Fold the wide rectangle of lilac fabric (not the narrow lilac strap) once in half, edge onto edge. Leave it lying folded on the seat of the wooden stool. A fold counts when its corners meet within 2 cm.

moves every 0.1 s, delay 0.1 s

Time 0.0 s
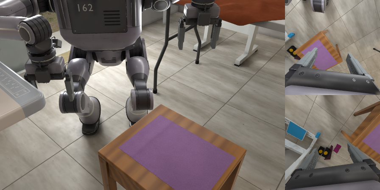C537 R433617399499600501600501505094e375573440 L543592434500600500600500505094e577535497

hold
R500498500 L500498500
R500493500e500493500 L500493500e500493500
R500485500e500485500 L500485500e500485500
R500478500e500479500 L500479500e500479500
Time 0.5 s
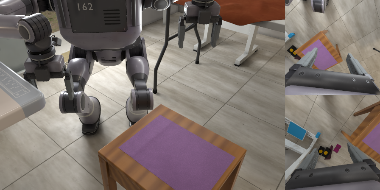C537 R433615399499600501600501505094e375572440 L543590434500600500600500505094e577534497

R500474500e501476500 L500475500e499477500
R500475500e501476500 L500474500e499477500
R500478500e500479500 L500477500e500479500
R500479500e500480500 L500479500e500479500
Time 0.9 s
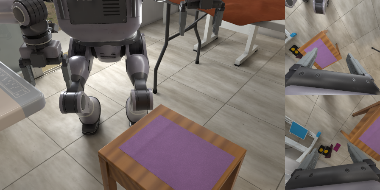C537 R433604399499600500600501505094e375562440 L543579434500600500600500505094e577525498

R500479500e500479500 L500480500e500479500
R500481500e500479500 L500480500e500479500
R500481500e500480500 L500480500e500479500
R500479500e500479500 L500479500e500479500
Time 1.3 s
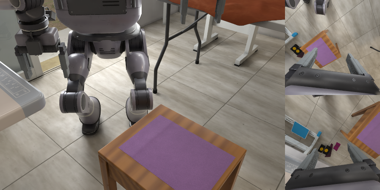C537 R433596399499600501600501505094e376553440 L543570434500600500600500505094e577516498

R500479500e500479500 L500479500e500479500
R500481500e500480500 L500481500e500480500
R500486500e499483500 L500486500e501482499
R500493500e499490500 L500493500e501489499
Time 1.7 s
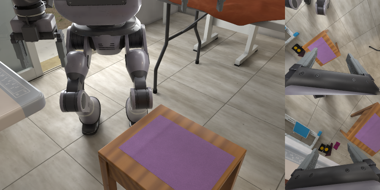C537 R433587399499600500600501505094e376545440 L543562434500600500600500505094e577507498

R500498500
hold
hold
hold
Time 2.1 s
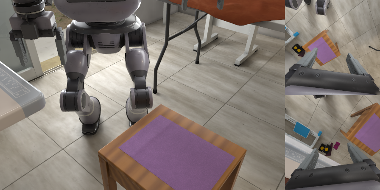C537 R433586399499600501600501505094e375542440 L543561434500600500600500505094e577504497

R493496502
R486492506
R479487509
R477485510
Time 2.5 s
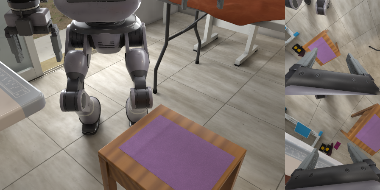C537 R429584401499600500600501505094e372542440 L543561434500600500600500505094e577504497

R479488509
R484491507
R492495504
hold
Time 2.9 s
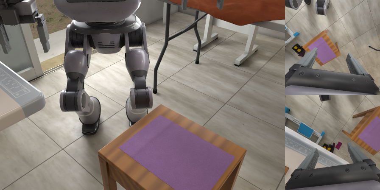C537 R421579404499600500600501505094e364540443 L543561434500600500600500505094e577504497

R500500500
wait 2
L501500500500499500500
L503500502500498500500
L506500504501496501500
L509500507501493501500
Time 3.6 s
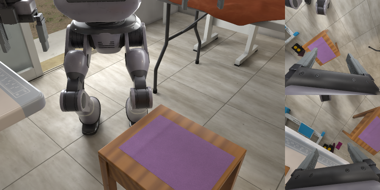C537 R421579404499600501600501505094e364540444 L544561434500600500600500506094e577504498

L511501509501490501500e505502512
L513502512501488502500e506502515
L515503514502486503500e508505516
L516504516503484504500e509508517
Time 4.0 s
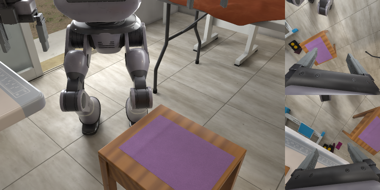C537 R421579404499600501600501505094e364540444 L548561438498600502598502520094e580506503

L515506518504483504500e509510518
L513508520505482505500e510513519
L511510521505481507500e510516520
L508512522506480508500e510519520
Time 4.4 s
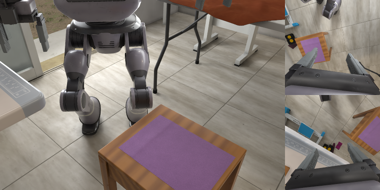C537 R421579404499600501600501505094e363540444 L555564445490599506589506544094e584510511

L504514523508480508500e510522518
L500516522509481509500e510525515
L495517521510482510500
L489518520511484510500
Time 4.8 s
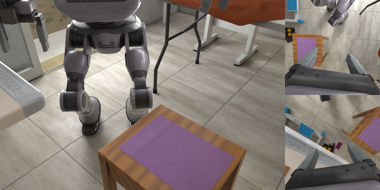C537 R421579404499600501600501505094e364540444 L557569454478597510574510567094e589520519

L484519517512486510500e507531504
L481520512512487510500e507537500
L479522504510489509500e506541493
L478526493508492508500e503544486
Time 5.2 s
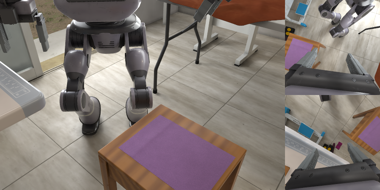C537 R421579404499600501600501505094e363540444 L550578462457588519552507585094e592534521

L476530482505494506500e501543476
L472532475503496504500e496540469
L465530470e491537460
L460528470501501499500e487532456
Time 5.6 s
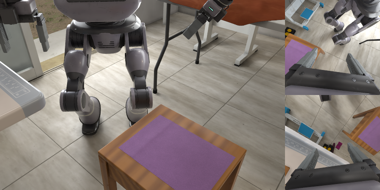C537 R421579404499600501600501505094e363540444 L540590456448582522543504590094e592552512

L457524471500503497500e483522452
L456519472499504494500e481513452
L455516474498505492500e477506450
L456514476496506489500e474498450
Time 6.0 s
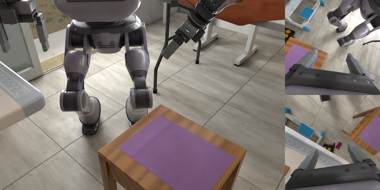C537 R421579404499600501600501505094e363539444 L521601443452584525547501588094e585563491

L459511477494507487500e472492453
L464508479492507486500e471486457
L469507480491506485500e470481461
L473505480490505485500e469478465
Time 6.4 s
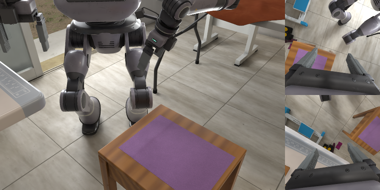C537 R421579404499600501600501505094e364539444 L504606434471593522556498583094e573560470

L478502481489505485500e471475471
L483501481488505485500e471474475
L487499481488505485500e472473479
L491497481488504486500e473475483
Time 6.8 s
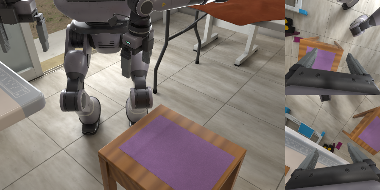C537 R421579404499600501600501505094e363540444 L494607425495600508561497579094e559549457

L494495482488503487500e477476488
L496495483489503489500e477477490
L497495485490502490500e481481493
L499494487491502492500e483482495
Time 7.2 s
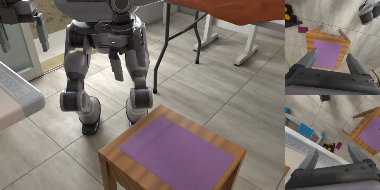C537 R421579404499600501600501505094e363540444 L491606417514599490565498576094e548539451

L500495489492502493500e487486497
L500495491494501495500e490490498
L500497495497500497500e494493499
L500498497498500498500e496497499
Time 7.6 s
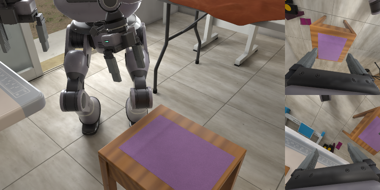C537 R421579404499600501600501505094e364540444 L491603412524595479567500574094e542533449

hold
hold
hold
L502508499498501498460
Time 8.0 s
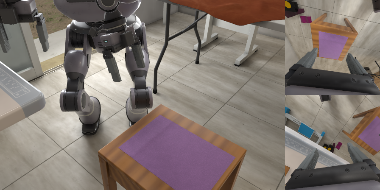C537 R421579404499600501600501505094e364540444 L491603411526594477567500574094e541532449

L505518496495501495460
L508529493493500492460
L510535490491500489460
L511540490489500488473e480520493
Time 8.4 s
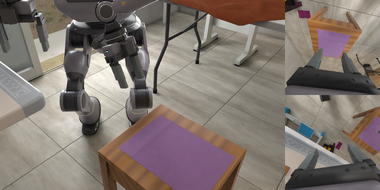C537 R421579404499600501600501505094e364540444 L493612409534589470567500574054e539535448

L510541490489500489500e479521494
L509539491490500490500
L509539492490500489500e481534498
L508538493491500490500e484542501
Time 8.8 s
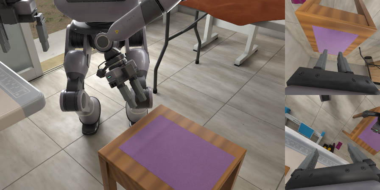C537 R421579404499600501600501505094e364540444 L498629405548576457567500574034e530545445

L507537494492500491500e490547506
L506535495492500492500e491547509
L505532496493500492500e487539510
L503526497494501494500e486528508
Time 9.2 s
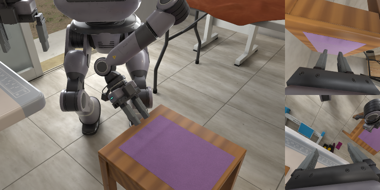C537 R421579404499600501600501505094e363540444 L500645403557564448567500574034e524564447

L502519498496501496500e491521507
L501510500498500498500e497512505
hold
hold
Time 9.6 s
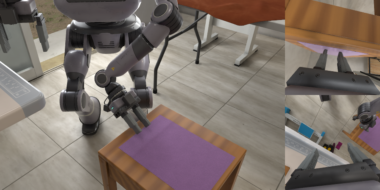C537 R421579404499600501600501505094e363540444 L501652402560558445567500574034e520574450

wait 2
L500501500
L500502500
L500503500
L500503500
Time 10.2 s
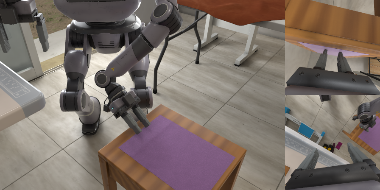C537 R421579404499600501600501505094e363540444 L501652402560558445567500574034e520574451

L500502500
L500502500
L500502500
L500503500
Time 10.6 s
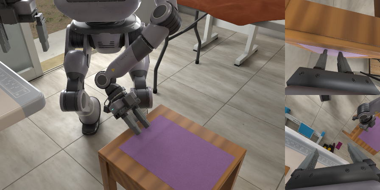C537 R421579404499600501600501505094e363540444 L501653402560558445567500574034e520575451

hold
L500503500500500501493
L500504500501500501500
L500503500501500501490
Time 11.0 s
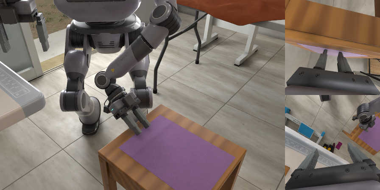C537 R421579404499600500600501505094e363540444 L501653402561557445567500574034e519575451

L500503501501500501493
L500503501501500502490
hold
L500503500501500502494
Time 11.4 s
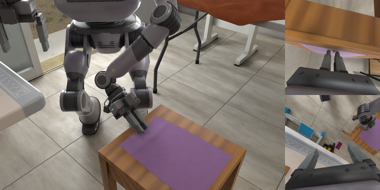C537 R421579404499600501600501505094e363540444 L501653402560558445567500574015e520575451

hold
L499503501502501501495
hold
L500503501501500501500
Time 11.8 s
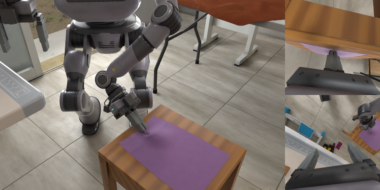C537 R421579404499600501600501505094e363540444 L501653402560559446568500574002e520575451

hold
hold
L501493499502500503500
L501483499504500505500
L503472497506500507500
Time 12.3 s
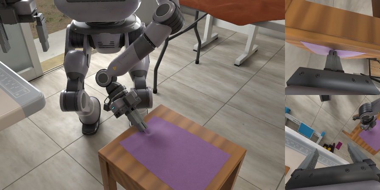C537 R421579404499600501600501505094e363540444 L501651402558562447567500574002e522574451

L503467498508500508500
L502464498509500510500e526469495
L500465500510500511500
L500466500511500512500
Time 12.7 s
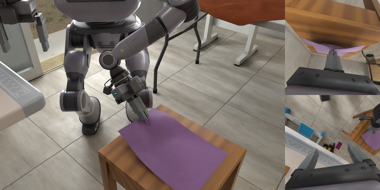C537 R421579404499600501600501505094e363540444 L502637401549575455568500574002e533562448

L500468501512499512500
L499467501512500513500
L498467501511500513500e520479505
L499466501511500513500
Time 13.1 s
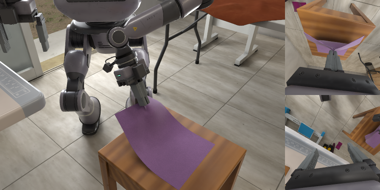C537 R421579404499600501600501505094e363540444 L502623402533589469567500574002e543553449

L498464502512500513500
L499465501512500513500
L500466501512500512500
L500465501511500512500
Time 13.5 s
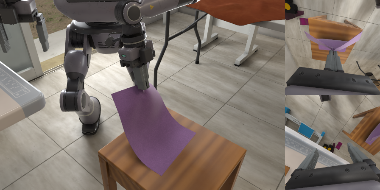C537 R421579404499600501600501505094e364540444 L501607402515598485567500574002e550546452

L499464501510500511500
L499464501510500510500
L499465501509500510500e499486500
L499471501507500508500
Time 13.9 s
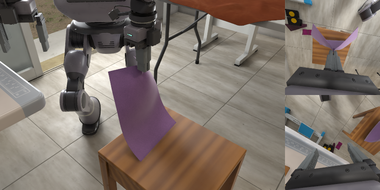C537 R421579404499600501600501505094e364540444 L501592402499600501567500574002e552541453

L500478501505500505500
L499488501
hold
L500500500
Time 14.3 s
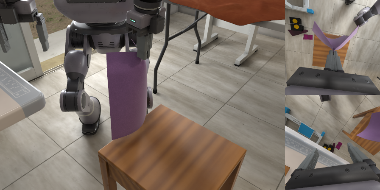C537 R421579404499600501600501505094e364540444 L500584403493600507567500574002e552538453

hold
hold
hold
hold
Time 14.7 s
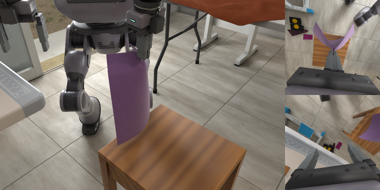C537 R421579404499600501600501505094e364540444 L501584403493600507567500574002e552538453

hold
hold
hold
hold
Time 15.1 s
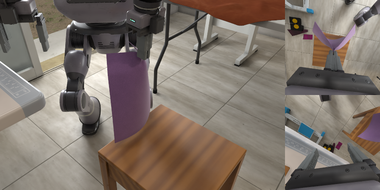C537 R421579404499600501600501505094e364540444 L501584403493600506567500574002e552538453

hold
hold
hold
hold
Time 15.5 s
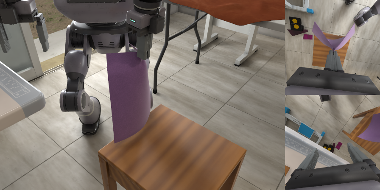C537 R421579404499600501600501505094e364540444 L501584403493600507567500574002e552538453

hold
hold
hold
hold
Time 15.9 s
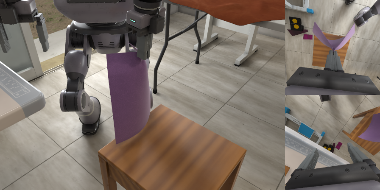C537 R421579404499600501600501505094e364540444 L501584403493600507567500574002e552538453

hold
hold
hold
hold
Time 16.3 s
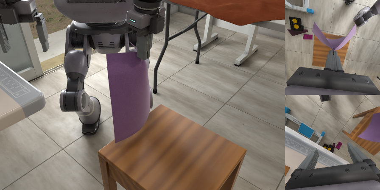C537 R421579404499600501600501505094e364540444 L501584403493600507567500574002e552538453

hold
L506504494
L512508489
L516512486
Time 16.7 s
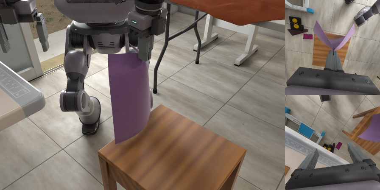C537 R421579404499600501600501505094e364540444 L502585401493600507567500574002e552538453

L518514484
L520517482499499499500
L520520481498499498500
L520523481497500498500
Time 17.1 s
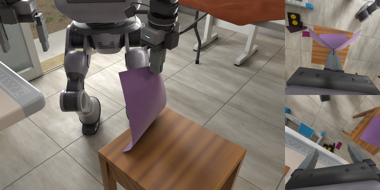C537 R421579404499600501600501505094e364540444 L510592394494600506567500575002e551541452

L519526482497501497500
L519530484497500496500
L516533485496500496500
L512537488495500495500e497513500
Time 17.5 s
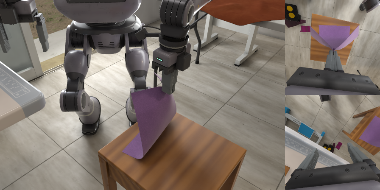C537 R421579404499600501600501505094e364540444 L518604387498600502567500574002e549546451

L507539493494500494500e498512499
L500539500493500493500
L493538507493500492500
L486533512492500491500
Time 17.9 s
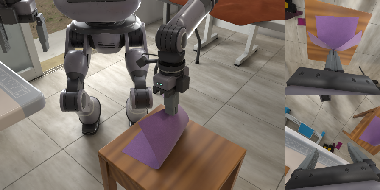C537 R421579404499600501600501505094e364540444 L521618384506600494567500574002e549552451

L482527515492500491500
L483520514493500492500
L487514511494500494500
L493506507
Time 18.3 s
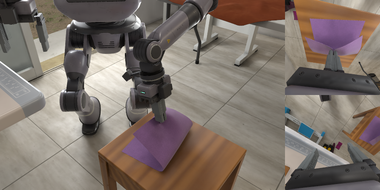C537 R421579404499600501600501505094e364540444 L513631391520596482567500574002e548556452

hold
L501500500
L500500499500500500500
L500500500
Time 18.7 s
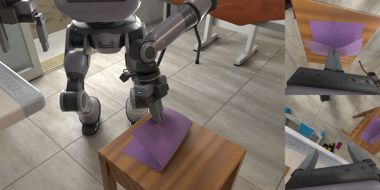C537 R421579404499600501600501505094e364540444 L512632392521596480567500574002e548557452

hold
L500500501500499500500
L497504503498497498500
L493508507496496495500
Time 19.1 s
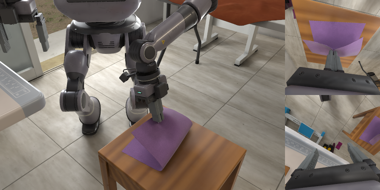C537 R421579404499600501600501505094e364540444 L512632392522596480566500575002e548557452

L490511510495495494500
L489512511495494493500
L490512511495494492500e483505495
L490512510494495492500
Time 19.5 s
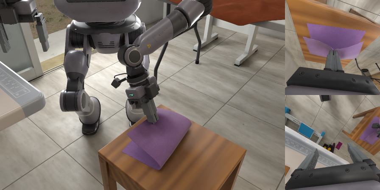C537 R421579404499600501600501505094e364540444 L509636396531592476561500579002e544560451

L491513509494496492500
L492515508495497493500
L493514506495498493500
L495514504495499492500
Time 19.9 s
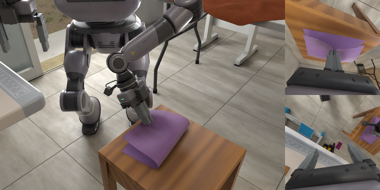C537 R421579404499600501600501505094e363540444 L504643400544585470556500583002e536563449

L496514503495500493500
L497513502496500494500
L498511501497500494500
L499510501497500495500
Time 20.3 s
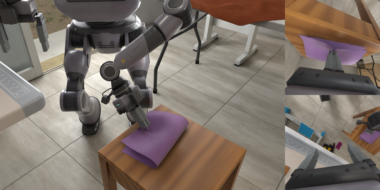C537 R421579404499600501600501505094e363539444 L503649401553577465555500583002e529568449

L500509501497500496500
L499508501497500496500
L499508501498500496500
L500506500498500497500
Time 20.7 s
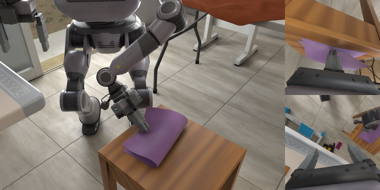C537 R421579404499600501600501505094e363539444 L502652402558572462555500583002e524572450

hold
L500501500500500501514
hold
L500501500501500501527
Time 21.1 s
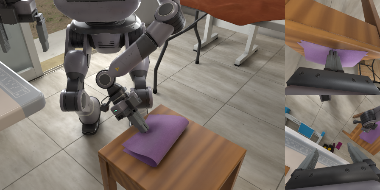C537 R421579404499600501600501505094e363539444 L502653402559571461555500583002e523574451

hold
L500501500501500501540
hold
hold
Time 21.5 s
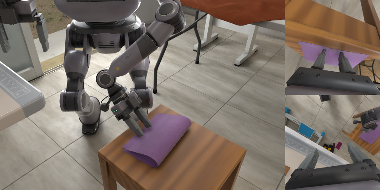C537 R421579404499600501600501505094e363539444 L502654402558572462556500583042e523573451

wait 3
L500501500500500500506
L499501499500500500512
L499501498
L498501498
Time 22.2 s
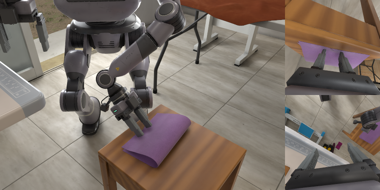C537 R421579404499600501600501505094e363539444 L502654401558572462555500583042e523573451

L498501498e497498499
L498500497e496496498
L500492497500500502500
L503482497501500503500
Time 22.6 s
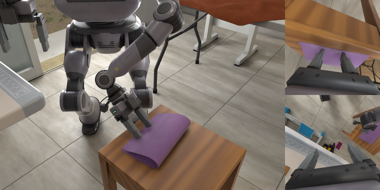C537 R421579404499600501600501505094e363540444 L502654401558572462555500583054e522573450

L510473494503500504500
L516470491504500506540
L524474487504500507500
L528480484505500507500
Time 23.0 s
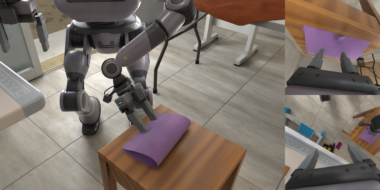C537 R421579404499600501600501505094e364540444 L507642397552578465556500583054e531565449

L530488482505500507500e524486503
L531495480504500507500
L528505482503500505500
L522513485503500504500
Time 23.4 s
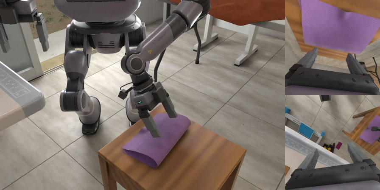C537 R421579404499600501600501505094e363540444 L518638391545584470556500583094e542560450

L513520491
L507523496
L502523499
L500521499
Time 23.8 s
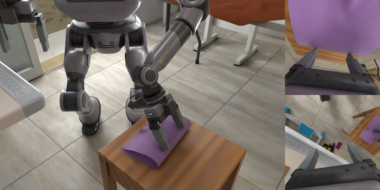C537 R421579404499600501600501505094e363540444 L525647386542587472555500583094e542564451

L500518500
L500514500
L500508500
hold
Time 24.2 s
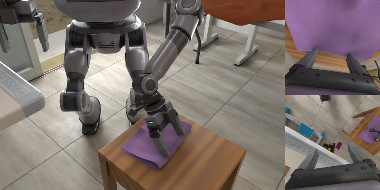C537 R421579404499600501600501505094e363540444 L525654386542587472556500583094e539569452

hold
L499490501e504491498
L498479502e509484497
L496469503501500501500e513480498
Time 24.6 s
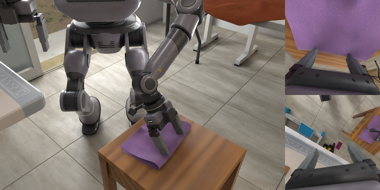C537 R421579404499600501600501505094e363540444 L525652386542587472556500583094e539568451

L493464505502500502500e514479499
L486461508502500503500e512477499
L481462513502500503500
L476465516503500504500
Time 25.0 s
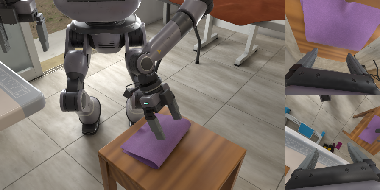C537 R421579404499600501600501505094e363539444 L520635389539588474556500583094e544559451

L472469518504500505500
L471472520504499505500
L471475519504500505500
L476482515503500505500
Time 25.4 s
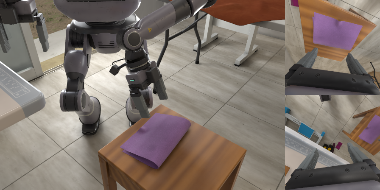C537 R421579404499600501600501505094e363539444 L508622397532592478555500583094e546552450

L483488511502500503500e497492498
L491494506
L497498502501500501500
hold
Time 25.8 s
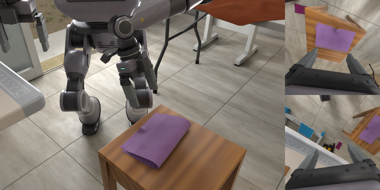C537 R421579404499600501600501505094e363539444 L502617401529594481556500583094e545549450

hold
L507507496499500499500
L514515491499500498500
L521524487498500497500
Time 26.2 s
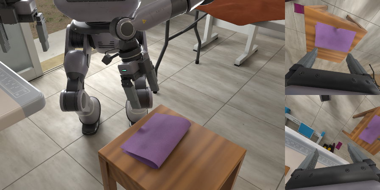C537 R421579404499600501600501505094e363539444 L504619400529594480556500583094e546550450

L525529485497500496500
L526533484497500495500
L525534485496500494500
L521533487496500494500e494515501
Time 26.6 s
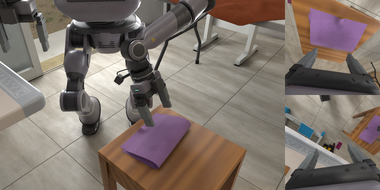C537 R421579404499600501600501505094e363539444 L514632393535591477555500583094e546556451

L518532490496500495500e492514500
L512528493497500496500
L507524496
L502519497499500499500
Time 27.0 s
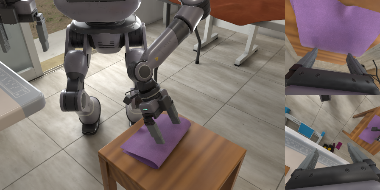C537 R421579404499600501600501505094e363540444 L521645390541587473555500583094e542563451

L501515499
L501509499
L502504499500499500500
L502501499500497500500
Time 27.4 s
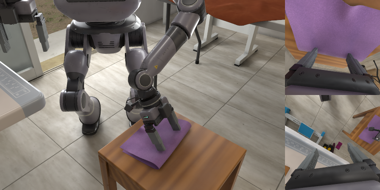C537 R421579404499600501600501505094e363540444 L522651389542587473555500583094e540567451

L501501499500497500500
L501501498500498500500
L501501498500498500500
hold
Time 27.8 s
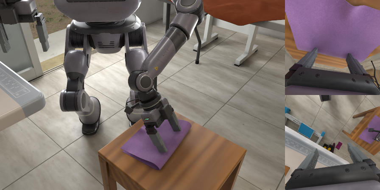C537 R421579404499600501600501505094e363540444 L522651388543587474552500585094e538568451

hold
hold
L502493499
L503484498500499501500
L499475500
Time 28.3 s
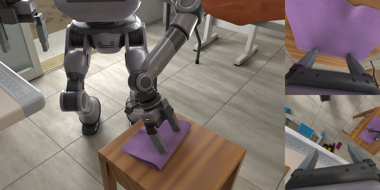C537 R421579404499600501600501505094e363540444 L523651388543587475551500586094e538567451

L494470503501500502500e511480498
L487467508502501503500e511478498
L482465511502501504500e510479499
L477466515503501505500
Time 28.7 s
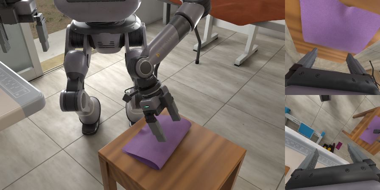C537 R421579404499600501600501505094e364540444 L520638389541588476551500586094e543560450

L474467517504501505500
L472471518504502505500
L473474518503502505500
L478480515503501504500
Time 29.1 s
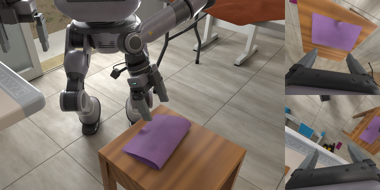C537 R421579404499600501600501505094e364539444 L509624396533592479553500585094e546553450

L484485510502500503500
L491493505
hold
hold
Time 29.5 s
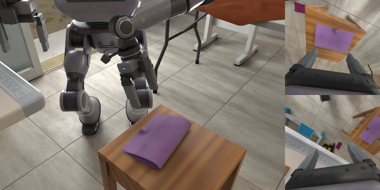C537 R421579404499600501600501505094e363539444 L502617401529594481554501584094e546550450

hold
hold
hold
hold
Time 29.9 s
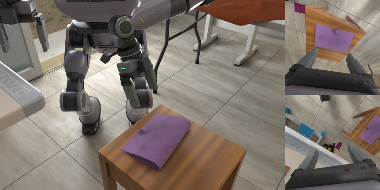C537 R421579404499600501600501505094e363539444 L502617401529594481554500584094e545550450

hold
hold
hold
hold
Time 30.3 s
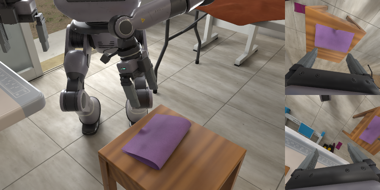C537 R421579404499600501600501505094e363539444 L502617401529594481554500584094e545550450

done
